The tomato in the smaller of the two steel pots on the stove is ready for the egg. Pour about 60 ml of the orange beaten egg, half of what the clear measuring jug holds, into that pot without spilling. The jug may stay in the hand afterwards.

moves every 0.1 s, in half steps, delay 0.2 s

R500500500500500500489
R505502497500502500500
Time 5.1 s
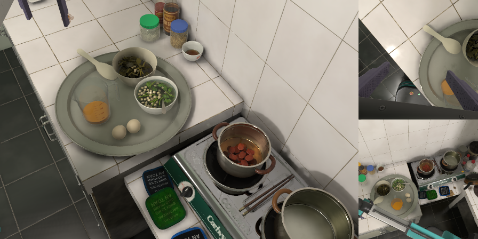C554 R393693491500600500597500477128e389627467

R512504493500504500478
R525510484500510500500
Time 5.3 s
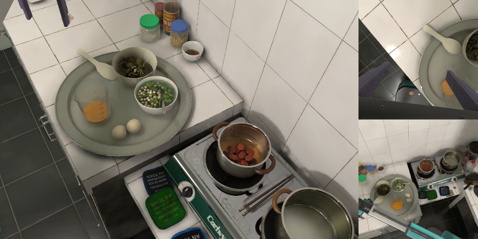C554 R393693491500600500597500477124e389627467

R540516476500518500489
R558524464500526500500
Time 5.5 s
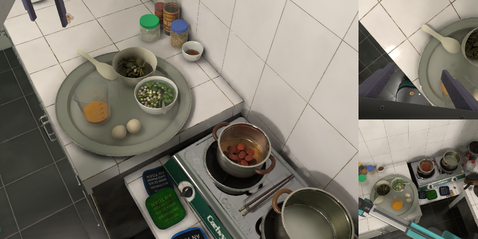C554 R396694490500600500597500474106e391628466

R577528453500532500489
R590532444500536500500
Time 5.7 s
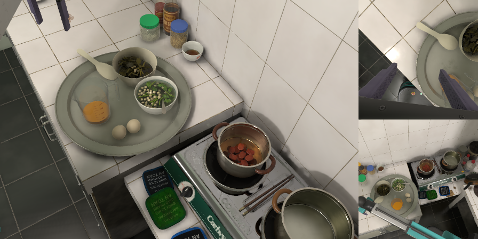C554 R401696486500600500594500465095e396630462

R598536440500538500489
R603538437500538500500
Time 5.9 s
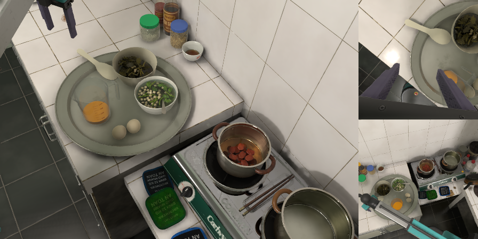C554 R411700480500600500589500454084e404633457

R605538436500536500489
R603538437500536500500
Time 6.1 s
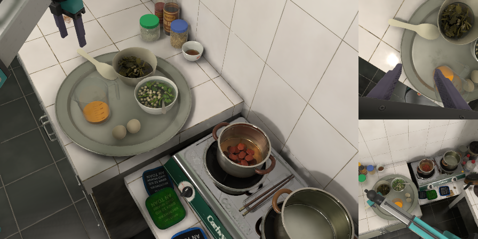C554 R421704474499600500581501442073e414637450

R600538439499534498500
R590534446499530498500
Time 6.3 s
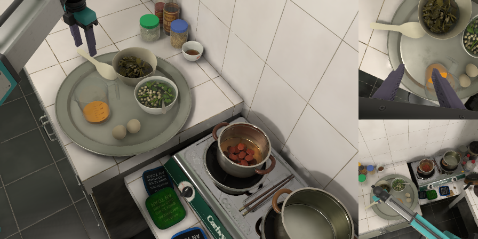C554 R435709466499600500571501429062e423641444

R573530456500524500500
R553524467500516500500
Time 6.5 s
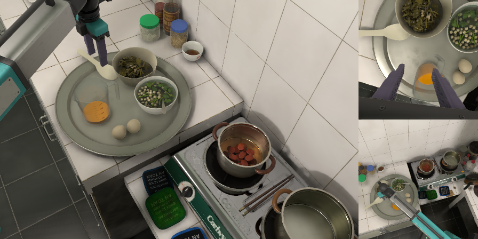C554 R442712461500600500565500424062e431644439

R533516478499508498500
R517508490499504498500
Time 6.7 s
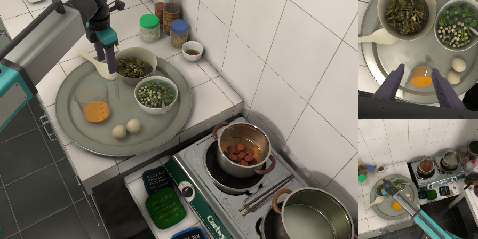C554 R448714457499600501559501420062e436646435

hold
R502500501
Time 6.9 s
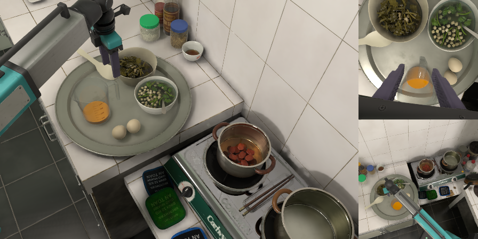C554 R450715456500600500558500419062e438647434

R500500500
hold
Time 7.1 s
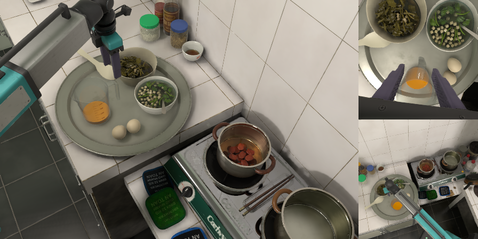C554 R450716456500600500558500419062e438647434

hold
R501506498
R504514495
R504528493
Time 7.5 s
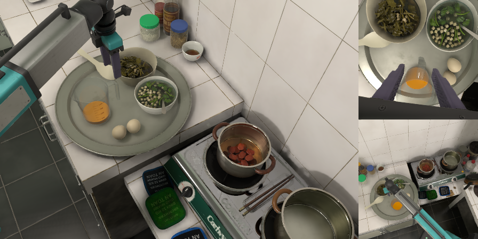C554 R450716456500600500558500419062e438648434

R504544493500502500500
R504560493
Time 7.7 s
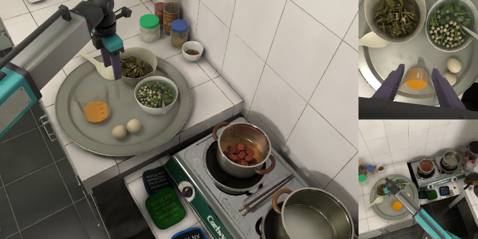C554 R451718455500600500558500419062e438650434

R504570495
R502572494
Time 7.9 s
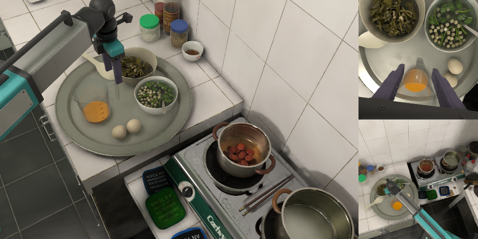C554 R451725455500600500557500418062e439655433

R501568496500500500491
R502558499
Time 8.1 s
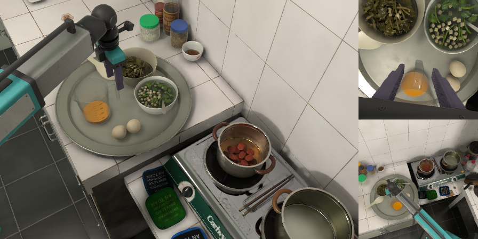C554 R451734454500600500557500418062e439662432

R502546501500500500482
R500532500
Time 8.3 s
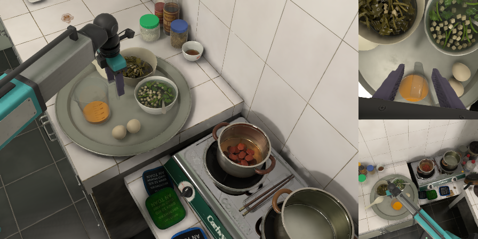C554 R451739454500600500557500418062e439667432

R498520499
R500508500
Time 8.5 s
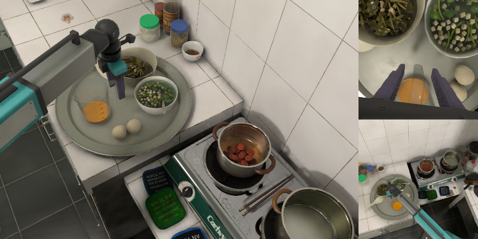C554 R451743454500600500557500418044e439670432

hold
R500500500500500500460
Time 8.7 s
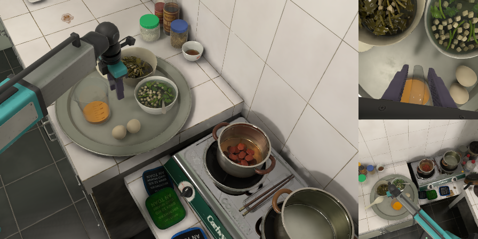C554 R451744454500600500557500418044e439671432

R500500500500500500460
R500500500500500500477
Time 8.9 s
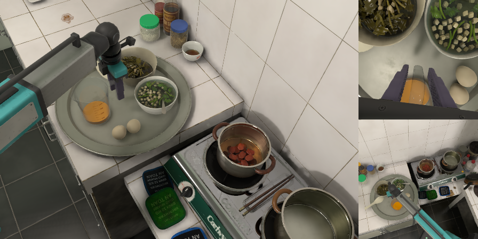C554 R451744454500600500557500418022e439671432

hold
hold
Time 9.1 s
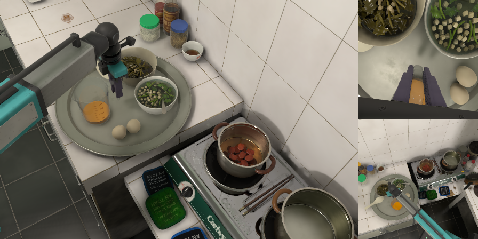C554 R451744454500600500557500418022e439671432

hold
R500492500
R500482500502500501500
R502464499
R507446496
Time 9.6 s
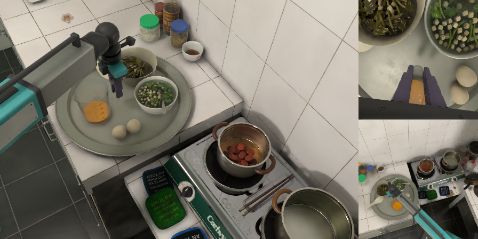C554 R451743454501600500557500418022e439670432

R517428492
R529418485
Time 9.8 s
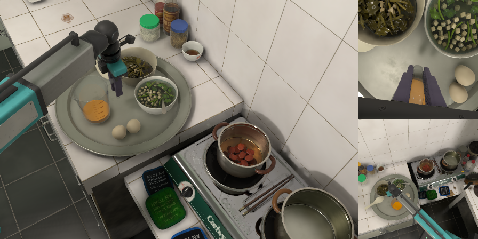C554 R452737453501600501557501418022e439666431

R551418475498504501500
R569424467498506501500
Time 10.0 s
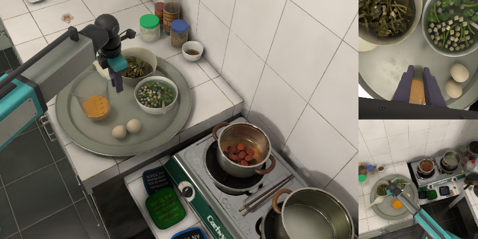C554 R454731453500600501557500418022e442659430

R584436459499508502500
R590450453499510502500
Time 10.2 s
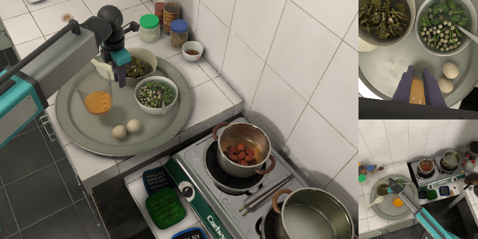C554 R460723450500600500556500417022e448652428

R596464448500514500500
R598472448498518499500
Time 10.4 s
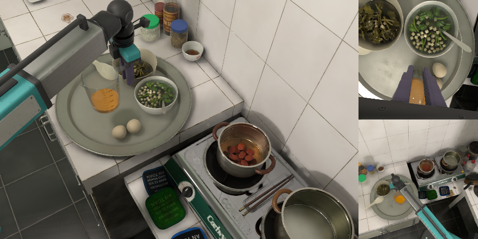C554 R469716445500600501554501416022e457647424

R598480446498520499500
R599484443499522502500
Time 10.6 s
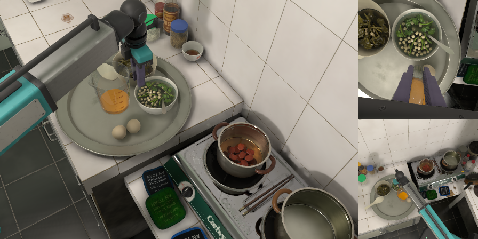C554 R479713440500600501549501413022e465645419

R598488440499524502500
R598490440498524499500
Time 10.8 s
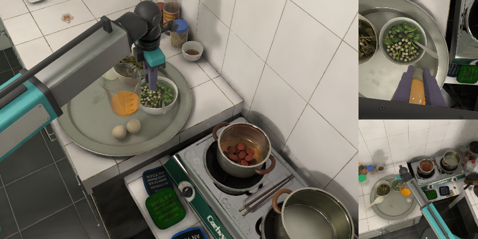C554 R492711433500600501540501408022e475643414

R596494440498526499500
R596494438500528500500
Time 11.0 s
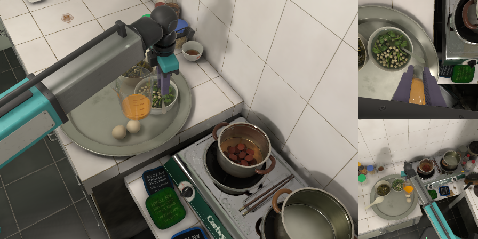C554 R500710428499600501534501406022e484642409

R595496435499530502500
R594498433499530502500
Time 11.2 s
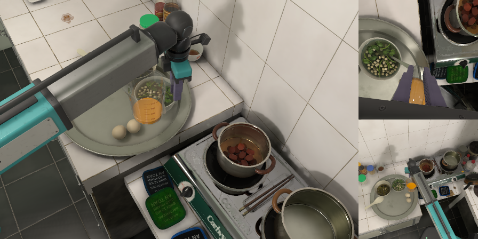C554 R510710421500600501525501403022e493642404

R594500433498532501500
R594500433498534499500
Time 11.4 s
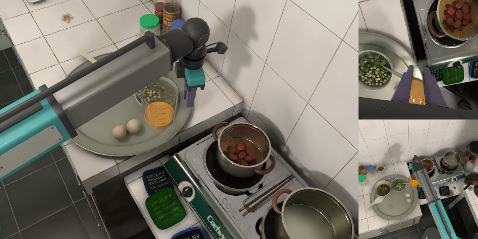C554 R520710415500600501514501401022e502642398

R592500432498534499500
R590498430501534498500
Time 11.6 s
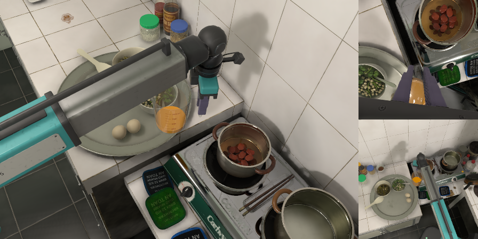C554 R532710406500600500499500400022e511642392

R591496428499534496500
R589492425498534493500
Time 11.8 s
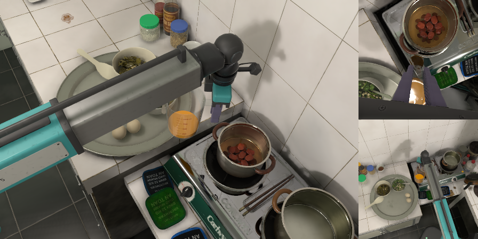C554 R539710400500600500489500401022e520642386

R588488429497534489500
R586482431494534486500
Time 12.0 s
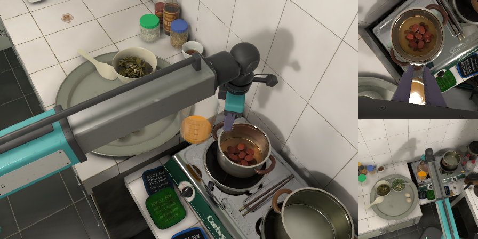C554 R551710391503600499474500404022e527642380

R582478436490532483500
R579476441489530478500
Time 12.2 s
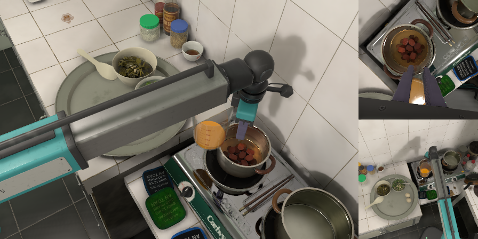C554 R558709385507600498465501406022e532641375

R575474446488528476500
R569470453484524475500
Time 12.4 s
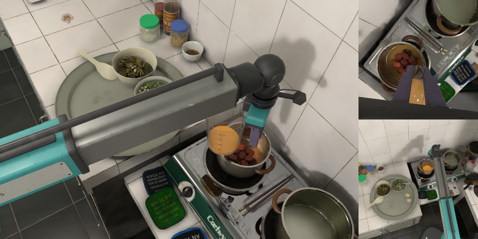C554 R567706378513599493454500411022e535639373

R567468461482520474500
R563468468480518474500
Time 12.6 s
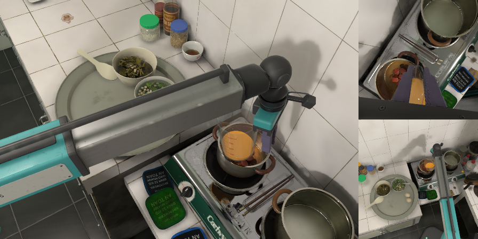C554 R575704373522597486445500416022e537638373

R557470474478514473500
R553472480477512473500
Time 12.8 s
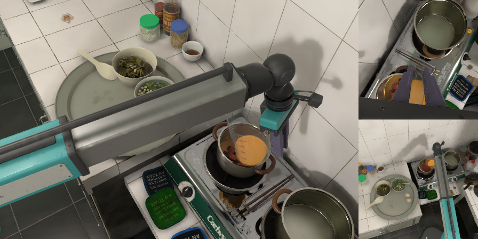C554 R582701369530593478439500420022e539638375

R548474484478508475500
R541478489479504478500
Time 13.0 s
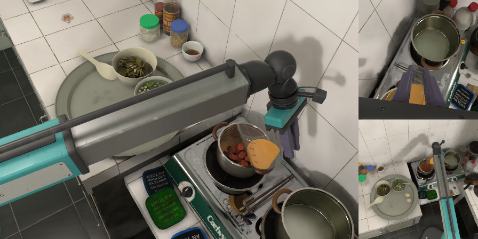C554 R588698366537587468436500424022e539640379

R531484494485502481500
R519488497487502486500
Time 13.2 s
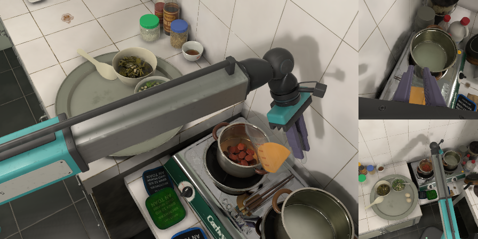C554 R593695364544580460433500425022e540642382

R513490497493500490500
R509494498495500495500
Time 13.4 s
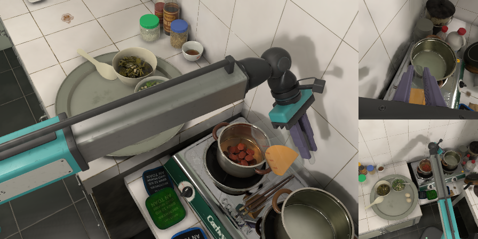C554 R596694363550574455433500426022e539644384

R504496499497500497500
hold
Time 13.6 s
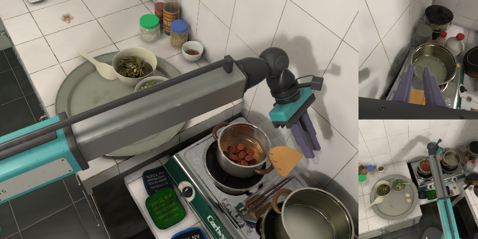C554 R597693363552572453433500426022e539645385

hold
R500498500502500501500
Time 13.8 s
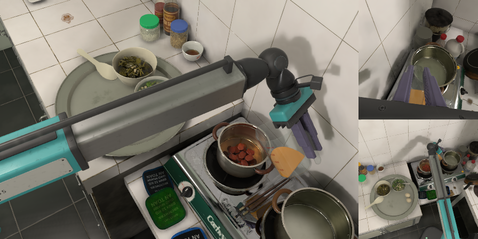C554 R598693363552571452433500426022e539645386

hold
hold
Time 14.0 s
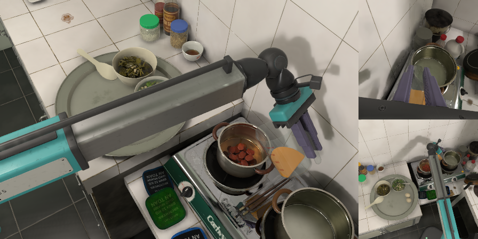C554 R598693363552571452433500426022e539645386

R498496501498500499500
R498494501497500497500
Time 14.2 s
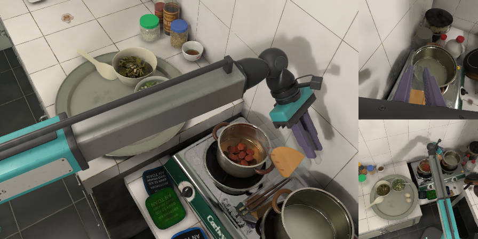C554 R598693363552571453433500426022e539645385

R496492505493500494500
R494490507491500489500
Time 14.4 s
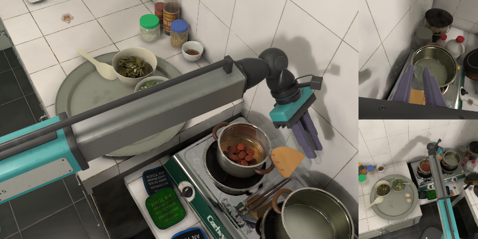C554 R598693363553570452433500426022e538645386

R489488511487500486500
R486488513485500481500
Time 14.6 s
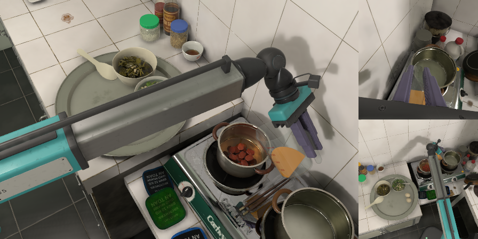C554 R598692364555567450433500426022e536647388

R486488515481500480500
R483488518479500478500
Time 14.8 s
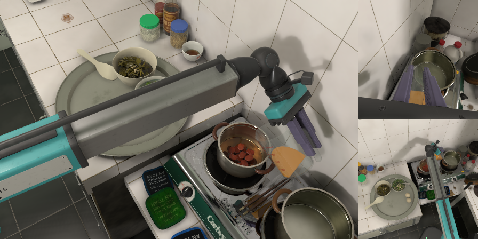C554 R596691365558561447433500426022e532650391

R478490521481500478500
R478494521481500478500
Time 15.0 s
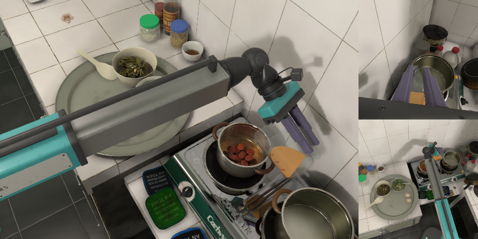C554 R595690366563552443433500426022e528655395

R478496519483500481500
R478500519482500483500
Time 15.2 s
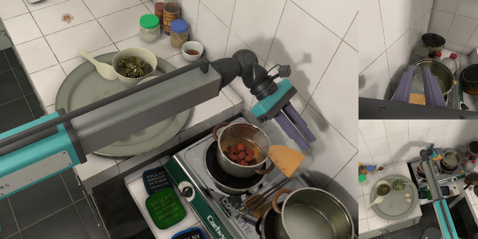C554 R592689369568540439433501426022e523661399

R478500519484500483500
R478502519484500483500
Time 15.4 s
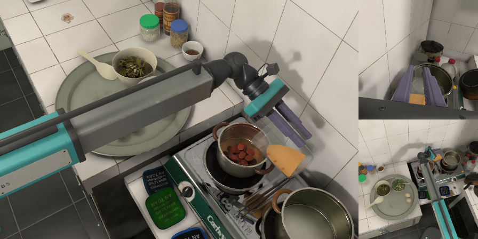C554 R590689371570534437433500426022e520666402

R478500521486500484500
R478500521486500484500
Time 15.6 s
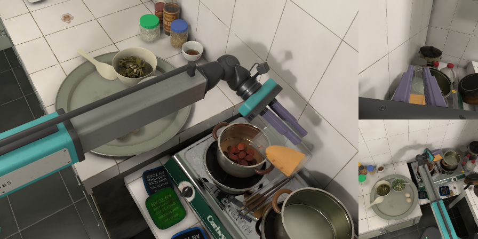C554 R588689372572525435433500426022e517671405

R478492519484500483500
R478488521484500483500
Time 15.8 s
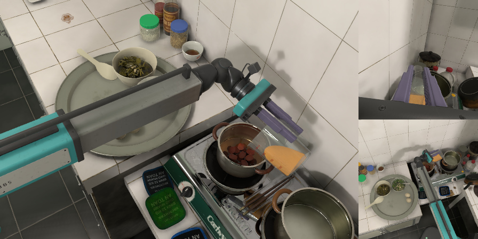C554 R586690375573517434433500426022e514676407

R478484519487500486500
R481486515489500489500
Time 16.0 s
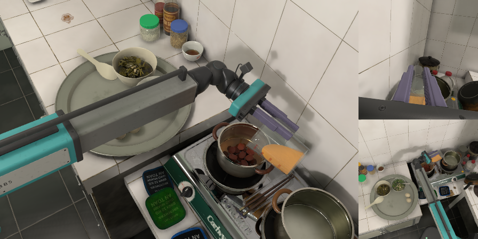C554 R583688377574507433433500426022e511681409

R487490511493500490500
R492494508494500492500
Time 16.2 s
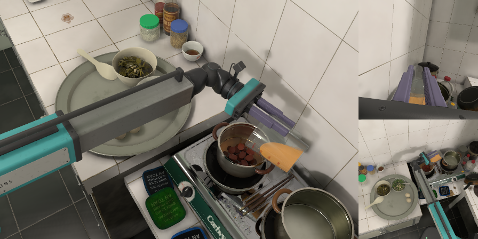C554 R581687379574501433433500426022e509683411

hold
hold
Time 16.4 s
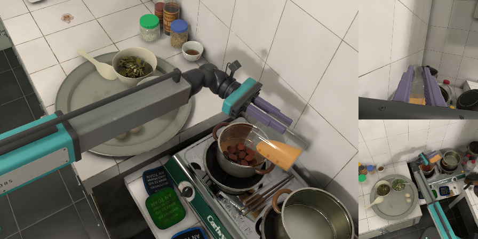C554 R580687380574497433433500426022e508685412

hold
hold
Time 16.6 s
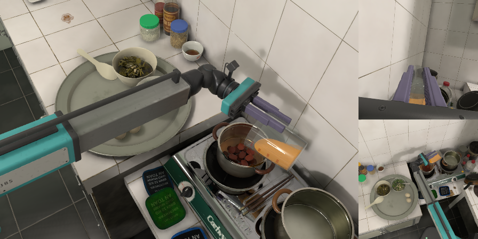C554 R580686380574497433433500426022e508685412

hold
hold
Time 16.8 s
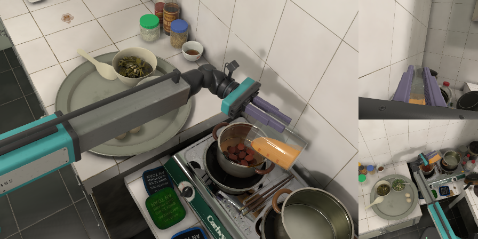C554 R580686380574497433433500426022e508685412

hold
hold
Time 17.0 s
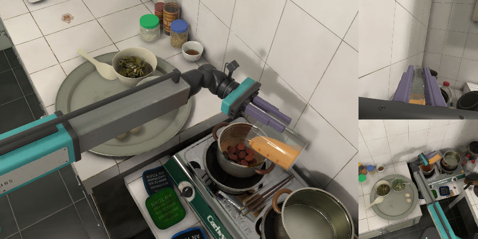C554 R580686380574497433433500426022e508685412

hold
hold
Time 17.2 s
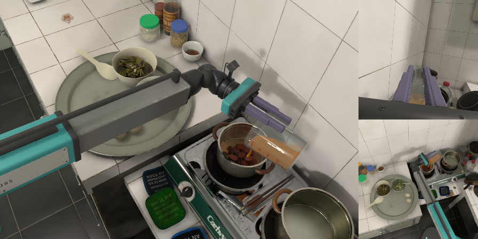C554 R580686380574497433433500426022e508685412

hold
hold
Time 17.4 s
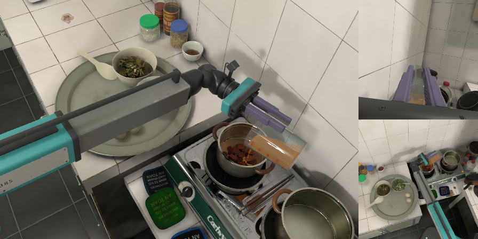C554 R580686380574497433433500426022e508685412

hold
hold
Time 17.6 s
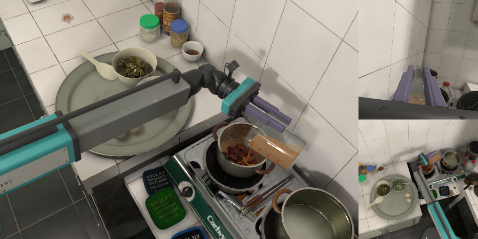C554 R580686380574497433433500426022e508685412

hold
hold
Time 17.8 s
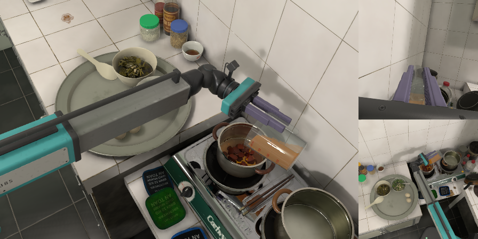C554 R580686380574497433433500426022e508685412

hold
hold
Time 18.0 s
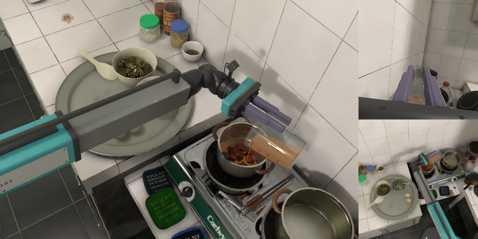C554 R580686380574497433433500426022e508685412

hold
hold
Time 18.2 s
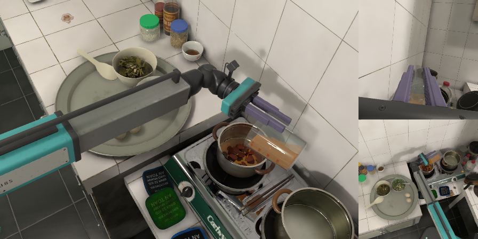C554 R580686380574497433433500426022e508685412

hold
hold
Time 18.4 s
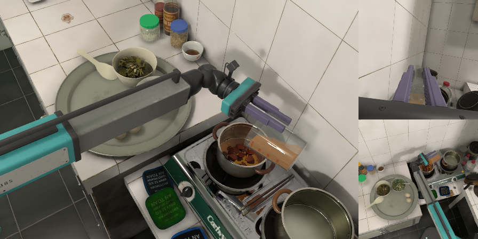C554 R580686380574497433433500426022e508685412

hold
hold
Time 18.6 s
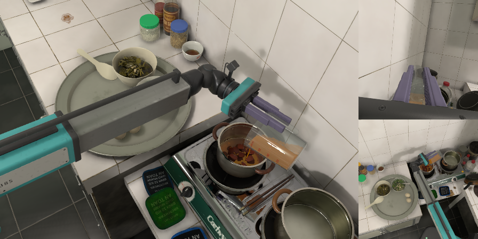C554 R580686380574497433433500426022e508685412

hold
hold
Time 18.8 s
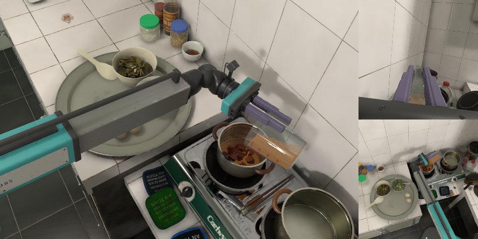C554 R580686380574497433433500426022e508685412

R503500497501500502500
R506502493503500503500
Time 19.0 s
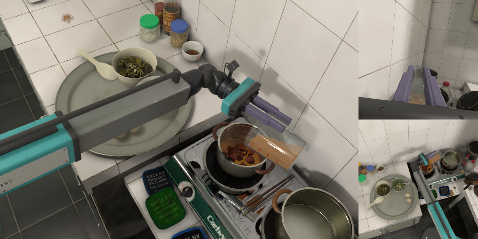C554 R580686380574497433433500426022e508685412

R511506489506500508500
R517510484511500511500
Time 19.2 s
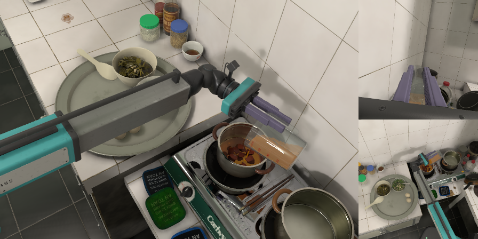C554 R580687380574498433433500426022e509684411

R523512477516500517500
R528512473519500522500
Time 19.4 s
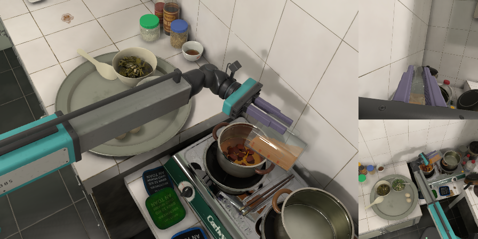C554 R582688378574503433433500426022e511681410

R531504469522502525500
R531498469524502525500
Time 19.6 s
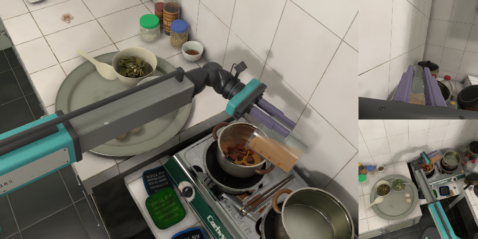C554 R584689376574512434433500426022e514676407

R528496468524504525500
R521498469524506525500
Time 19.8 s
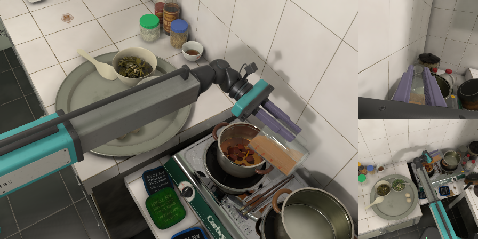C554 R589689372571528435432500426022e518669403

R516500471526506526500
R511504474526506526500
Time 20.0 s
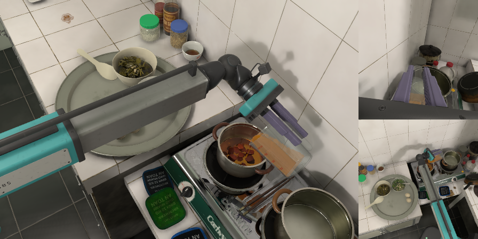C554 R591689369567537436431500427022e524661400

R506508477526506526500
R503512480525506523500
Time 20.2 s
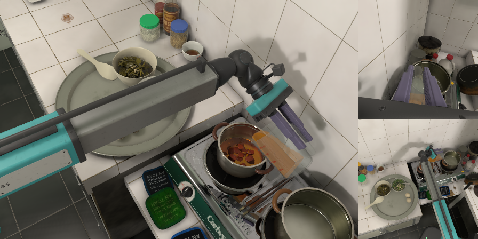C554 R592690366560552439429500429022e529654395

R499514483527508524500
R495516488527508524500
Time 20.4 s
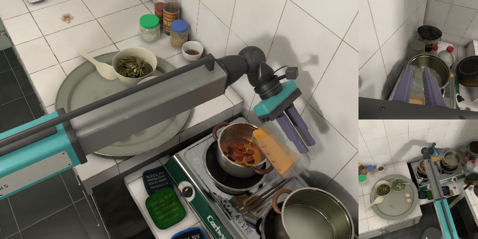C554 R593691363554563443428500431022e533649391

R488518490527506524500
R483520493527506524500
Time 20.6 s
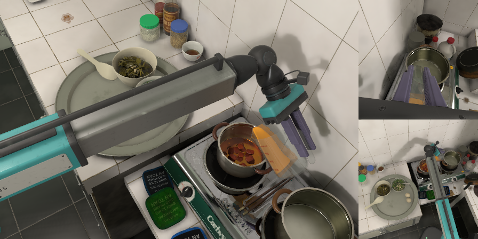C554 R592692362548570447426500433022e538644387

R478520496528506525500
R473524499528508525500
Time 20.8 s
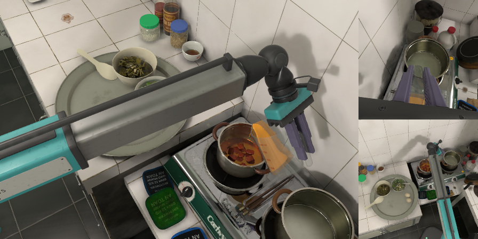C554 R591695361541579453425500434022e541641382

R470528502529508523500
R470530504529506523500
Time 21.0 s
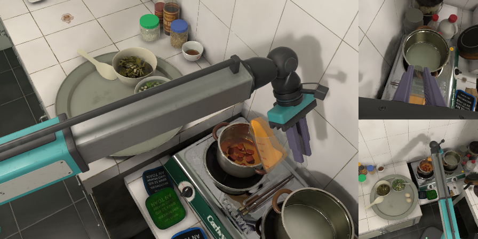C554 R589697361532586461423500436022e544639377

R469530508529506523500
R468532510529508523500
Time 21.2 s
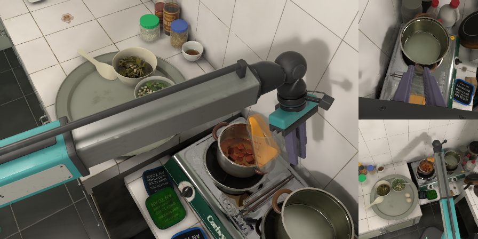C554 R586700361524592469421500438022e546638372

R470534512528506520500
R472532511526506518500
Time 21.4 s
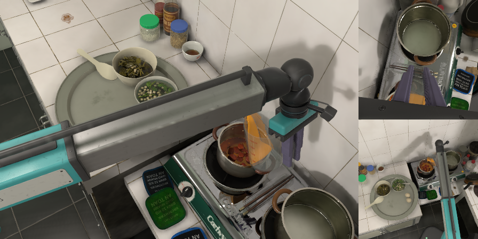C554 R582705363514597481419500441022e548639367

R478528511523504515500
R483522510517504513500
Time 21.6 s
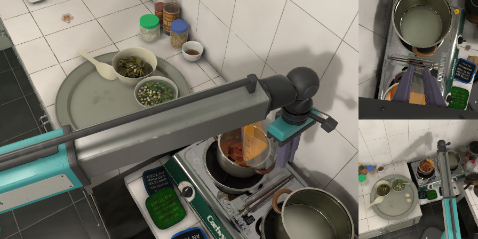C554 R579708363509599488419500442022e550641363

R488516507512502510500
R492508506509502507500
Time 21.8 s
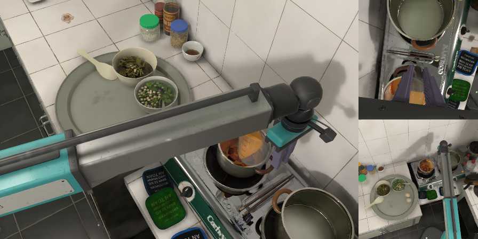C554 R577711364504600495418501443022e551643360

R497502503
hold
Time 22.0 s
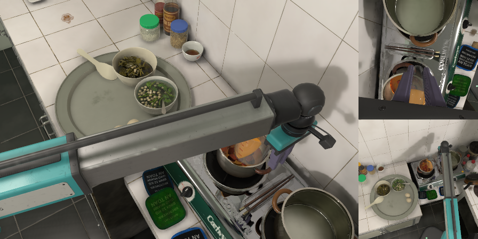C554 R576712365501600499417500444022e552644358

R500498500502500501500
hold
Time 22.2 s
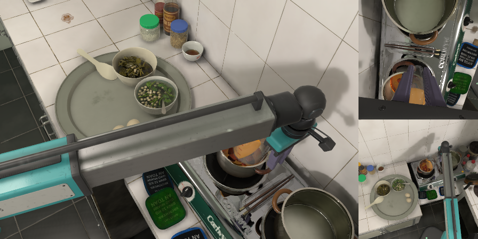C554 R576712365500600500417500444022e552644358

hold
hold
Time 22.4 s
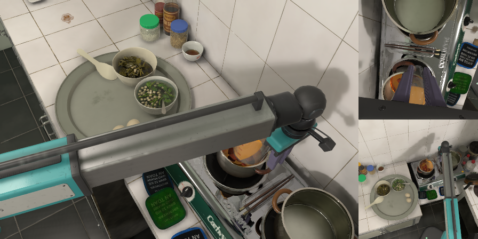C554 R576712365500600500417500444022e552644358

hold
hold
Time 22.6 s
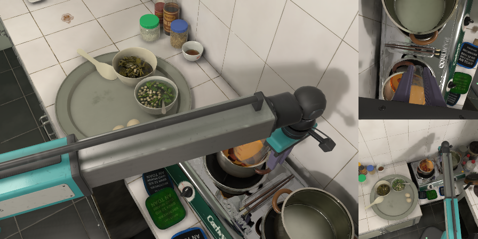C554 R576712365500600500417500444022e552644358

hold
hold
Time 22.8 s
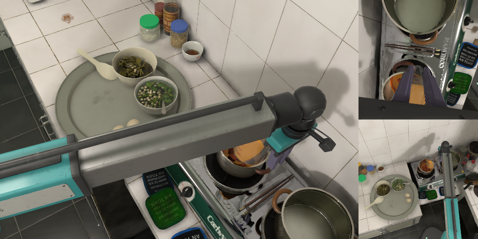C554 R576712365500600500417500444022e552644358

hold
hold
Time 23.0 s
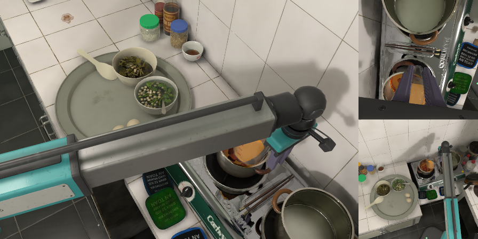C554 R576712365500600500417500444022e552644358

hold
hold
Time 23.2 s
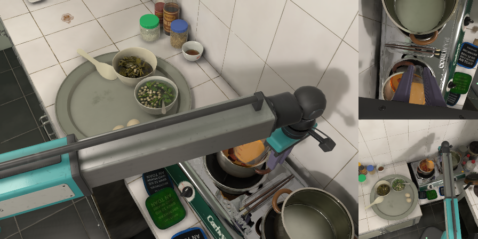C554 R576712365500600500417500444022e552644358

hold
hold
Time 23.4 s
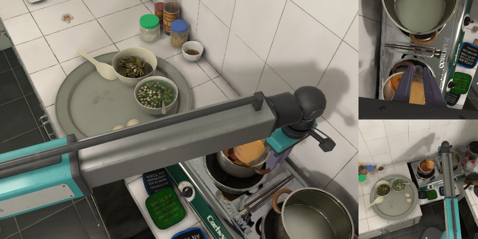C554 R576712365500600500417500444022e552644358

hold
hold
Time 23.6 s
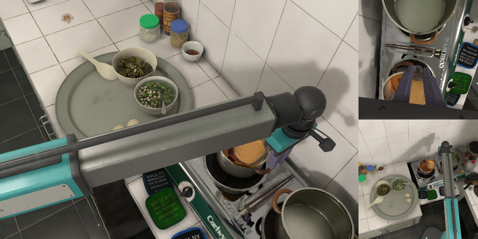C554 R576712365500600500417500444022e552644358

hold
hold
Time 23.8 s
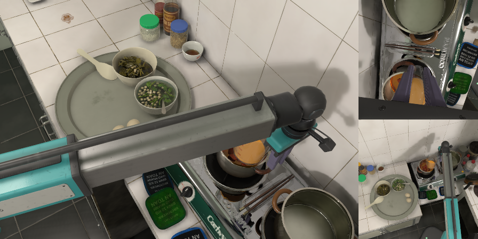C554 R576712365500600500417500444022e552644358

hold
hold
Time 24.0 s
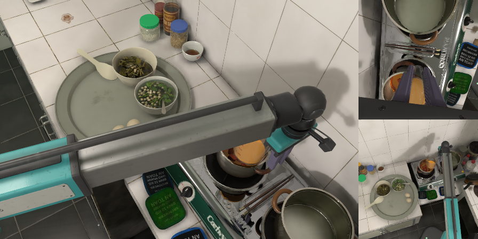C554 R576712365500600500417500444022e552644358

hold
hold
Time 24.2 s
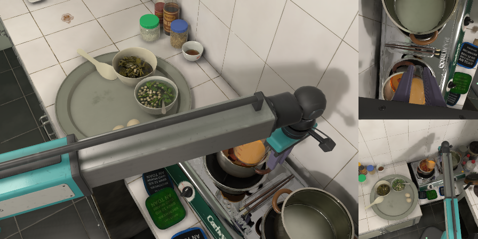C554 R576712365500600500417500444022e552644358

hold
hold
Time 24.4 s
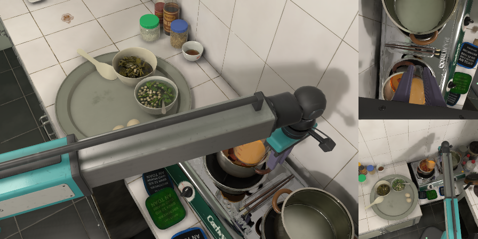C554 R576712365500600500417500444022e552644358

hold
hold
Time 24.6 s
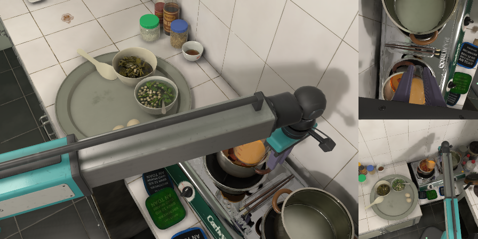C554 R576712365500600500417500444022e552644358

hold
hold
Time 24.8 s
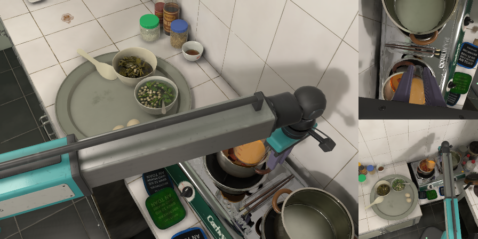C554 R576712365500600500417500444022e552644358

hold
hold
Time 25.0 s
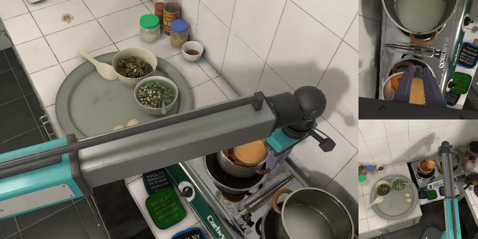C554 R576712365500600500417500444022e552644358

hold
hold
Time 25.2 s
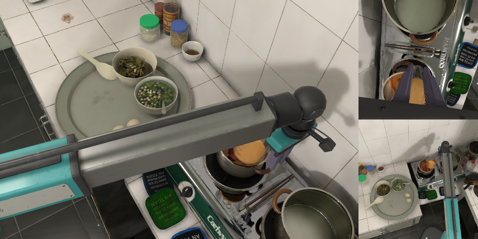C554 R576712365500600500417500444022e552644358

hold
hold
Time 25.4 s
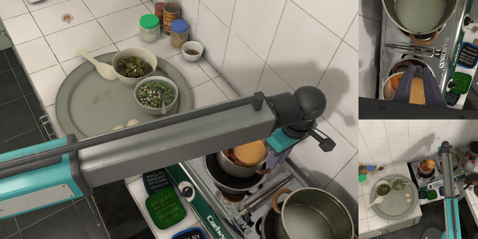C554 R576712365500600500417500444022e552644358

hold
hold
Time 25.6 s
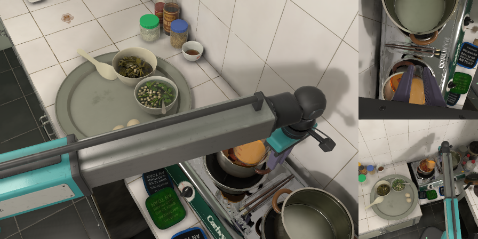C554 R576712365500600500417500444022e552644358

hold
hold
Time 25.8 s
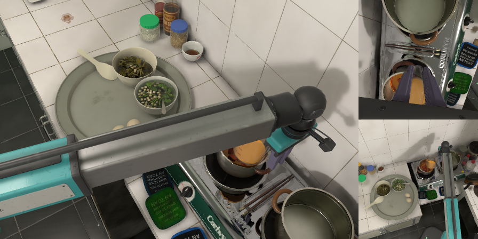C554 R576712365500600500417500444022e552644358

hold
hold
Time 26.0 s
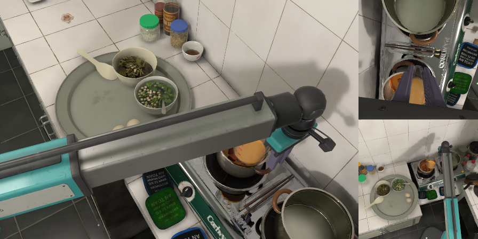C554 R576712365500600500417500444022e552644358

hold
hold
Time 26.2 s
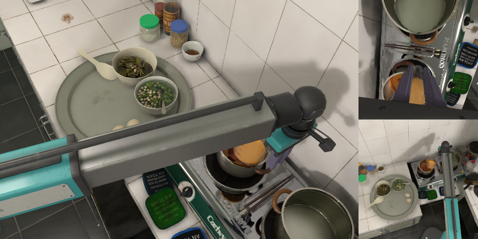C554 R576712365500600500417500444022e552644358

hold
hold
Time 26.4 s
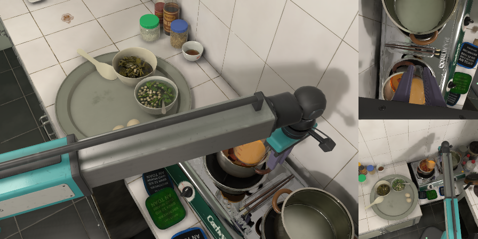C554 R576712365500600500417500444022e552644358

hold
hold
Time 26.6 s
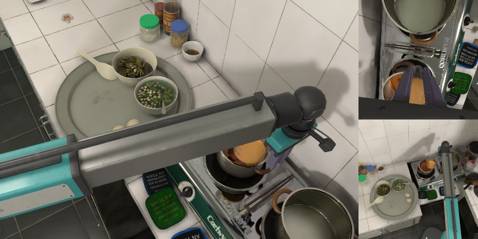C554 R576712365500600500417500444022e552644358

hold
hold
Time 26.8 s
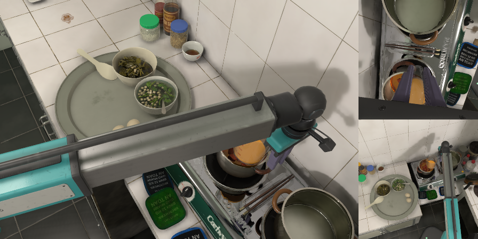C554 R576712365500600500417500444022e552644358

hold
hold
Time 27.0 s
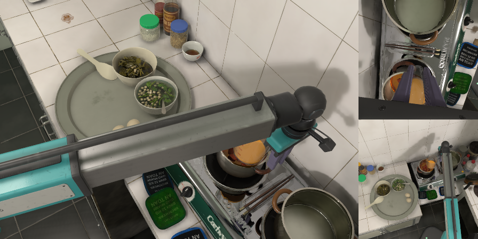C554 R576712365500600500417500444022e552644358

hold
hold
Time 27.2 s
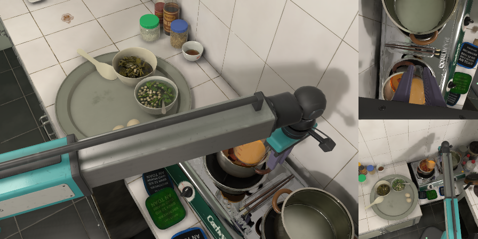C554 R576712365500600500417500444022e552644358

hold
hold
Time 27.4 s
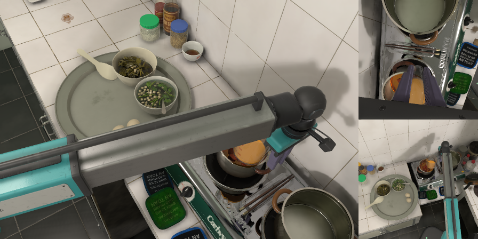C554 R576712365500600500417500444022e552644358

hold
hold
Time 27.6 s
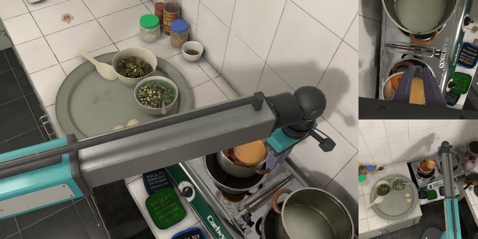C554 R576712365500600500417500444022e552644358

hold
hold
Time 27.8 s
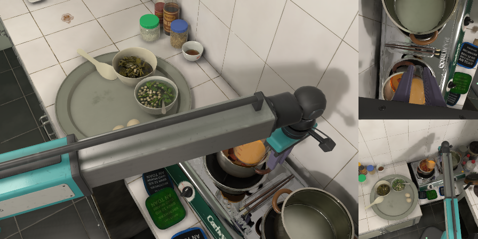C554 R576712365500600500417500444022e552644358

hold
hold
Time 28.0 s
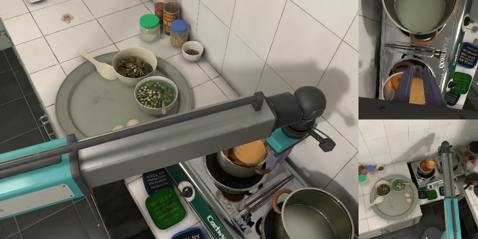C554 R576712365500600500417500444022e552644358

hold
hold
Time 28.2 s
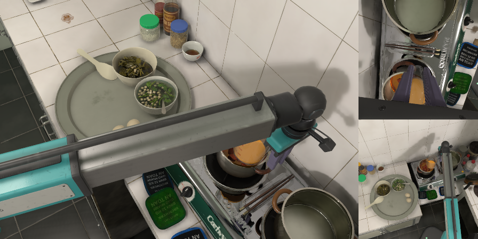C554 R576712365500600500417500444022e552644358

hold
hold
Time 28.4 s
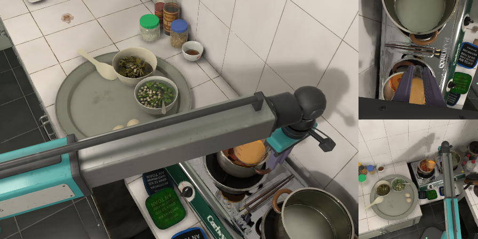C554 R576712365500600500417500444022e552644358

hold
hold
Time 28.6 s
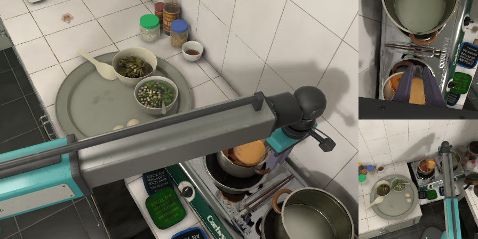C554 R576712365500600500417500444022e552644358

hold
hold
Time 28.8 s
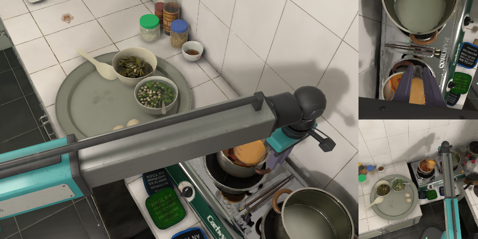C554 R576712365500600500417500444022e552644358

hold
hold
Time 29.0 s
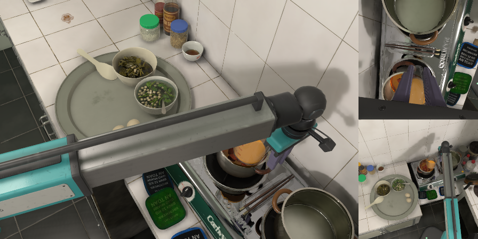C554 R576712365500600500417500444022e552644358

hold
hold
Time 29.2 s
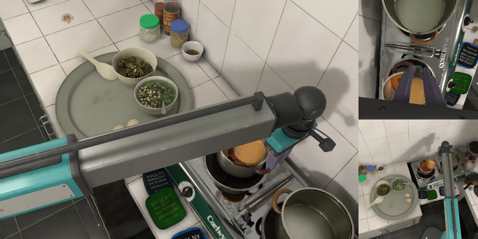C554 R576712365500600500417500444022e552644358

hold
hold
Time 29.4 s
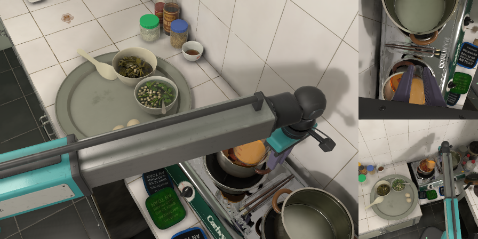C554 R576712365500600500417500444022e552644358

hold
hold
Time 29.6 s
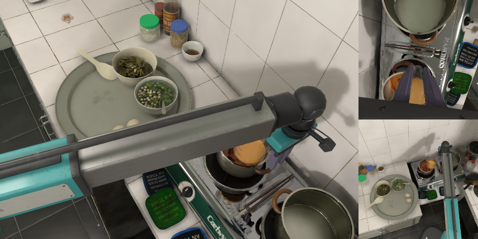C554 R576712365500600500417500444022e552644358

hold
hold
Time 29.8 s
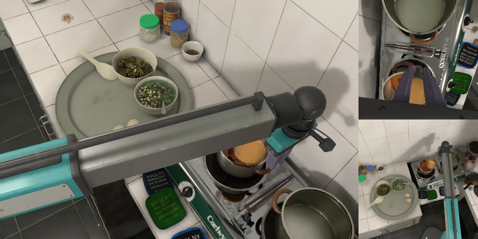C554 R576712365500600500417500444022e552644358

hold
hold
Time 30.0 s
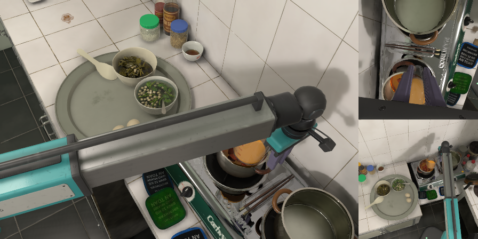C554 R576712365500600500417500444022e552644358

hold
hold
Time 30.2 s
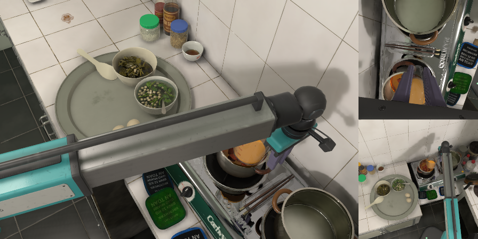C554 R576712365500600500417500444022e552644358

hold
hold
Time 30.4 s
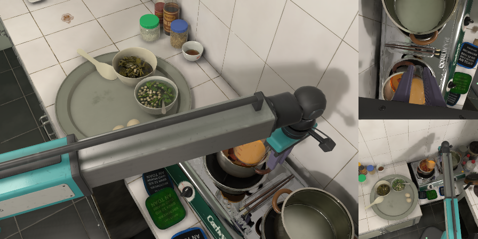C554 R576712365500600500417500444022e552644358

hold
hold
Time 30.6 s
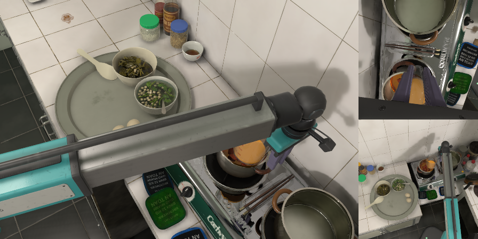C554 R576712365500600500417500444022e552644358

hold
hold
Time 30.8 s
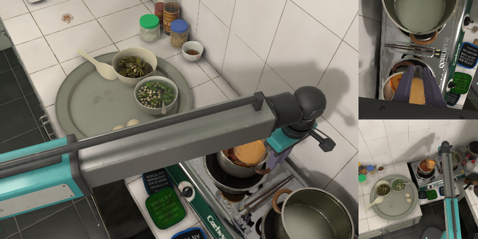C554 R576712365500600500417500444022e552644358

hold
hold
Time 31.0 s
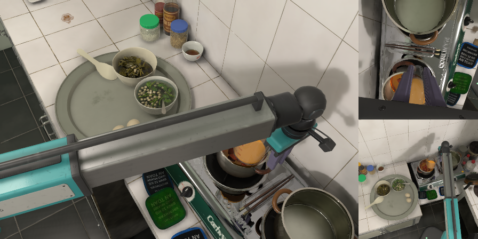C554 R576712365500600500417500444022e552644358

hold
hold
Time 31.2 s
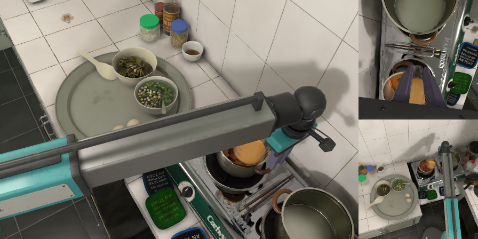C554 R576712365500600500417500444022e552644358

hold
hold
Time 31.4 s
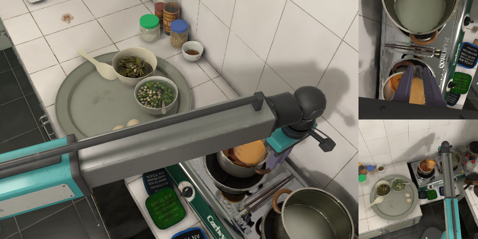C554 R576712365500600500417500444022e552644358

hold
hold
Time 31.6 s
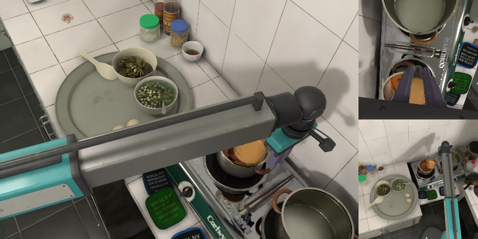C554 R576712365500600500417500444022e552644358

hold
hold
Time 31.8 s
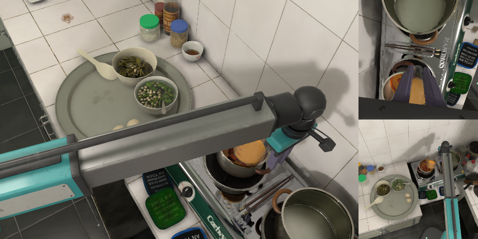C554 R576712365500600500417500444022e552644358

hold
hold
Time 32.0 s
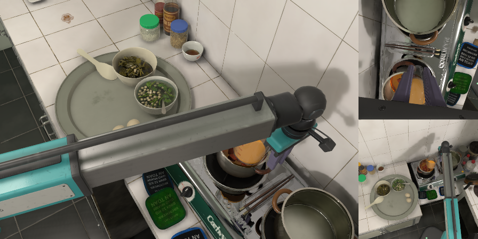C554 R576712365500600500417500444022e552644358

hold
hold
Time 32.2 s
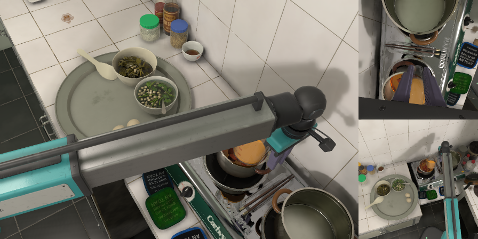C554 R576712365500600500417500444022e552644358

hold
hold
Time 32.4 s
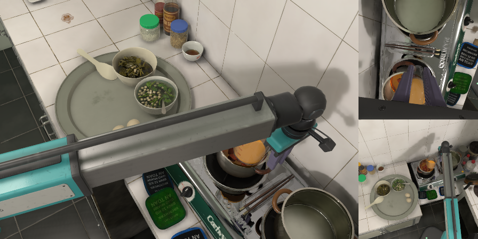C554 R576712365500600500417500444022e552644358

hold
hold
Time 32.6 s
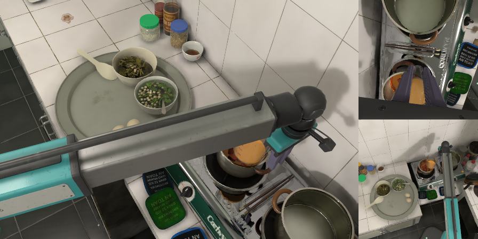C554 R576712365500600500417500444022e552644358

hold
hold
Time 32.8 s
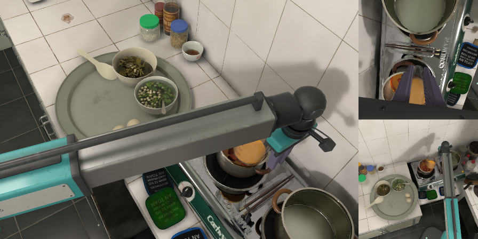C554 R576712365500600500417500444022e552644358

hold
hold
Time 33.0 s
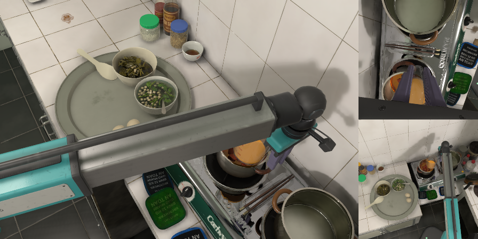C554 R576712365500600500417500444022e552644358

hold
hold
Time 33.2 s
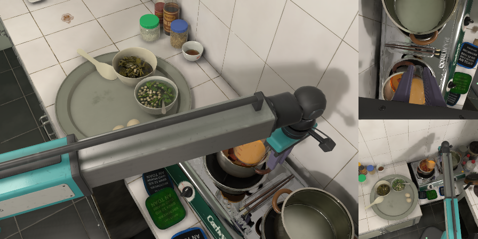C554 R576712365500600500417500444022e552644358

hold
hold
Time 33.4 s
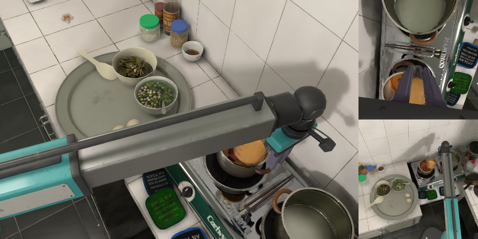C554 R576712365500600500417500444022e552644358

hold
hold
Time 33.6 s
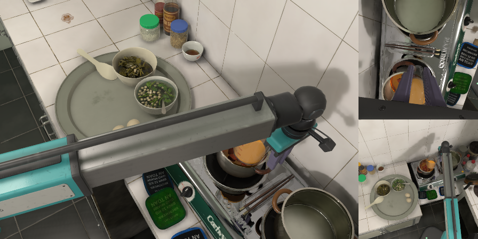C554 R576712365500600500417500444022e552644358

hold
hold
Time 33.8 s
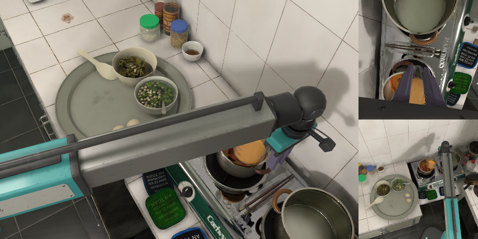C554 R576712365500600500417500444022e552644358

hold
hold
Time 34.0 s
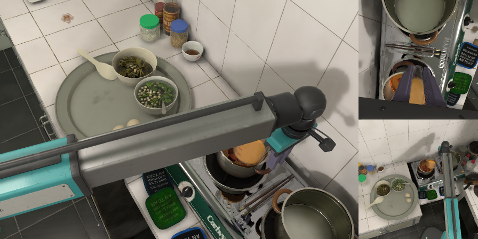C554 R576712365500600500417500444022e552644358

hold
hold
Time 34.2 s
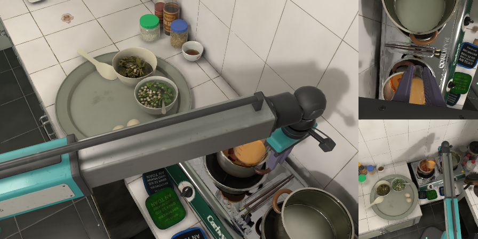C554 R576712365500600500417500444022e552644358

hold
hold
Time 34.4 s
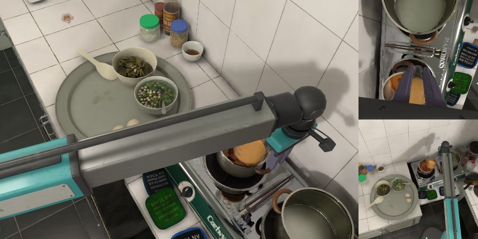C554 R576712365500600500417500444022e552644358

hold
hold
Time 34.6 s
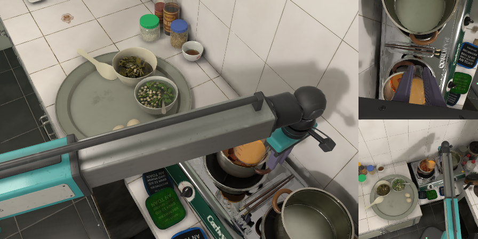C554 R576712365500600500417500444022e552644358

hold
hold
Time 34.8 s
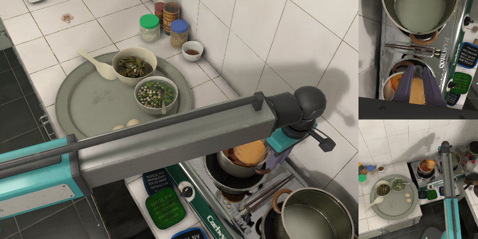C554 R576712365500600500417500444022e552644358

done
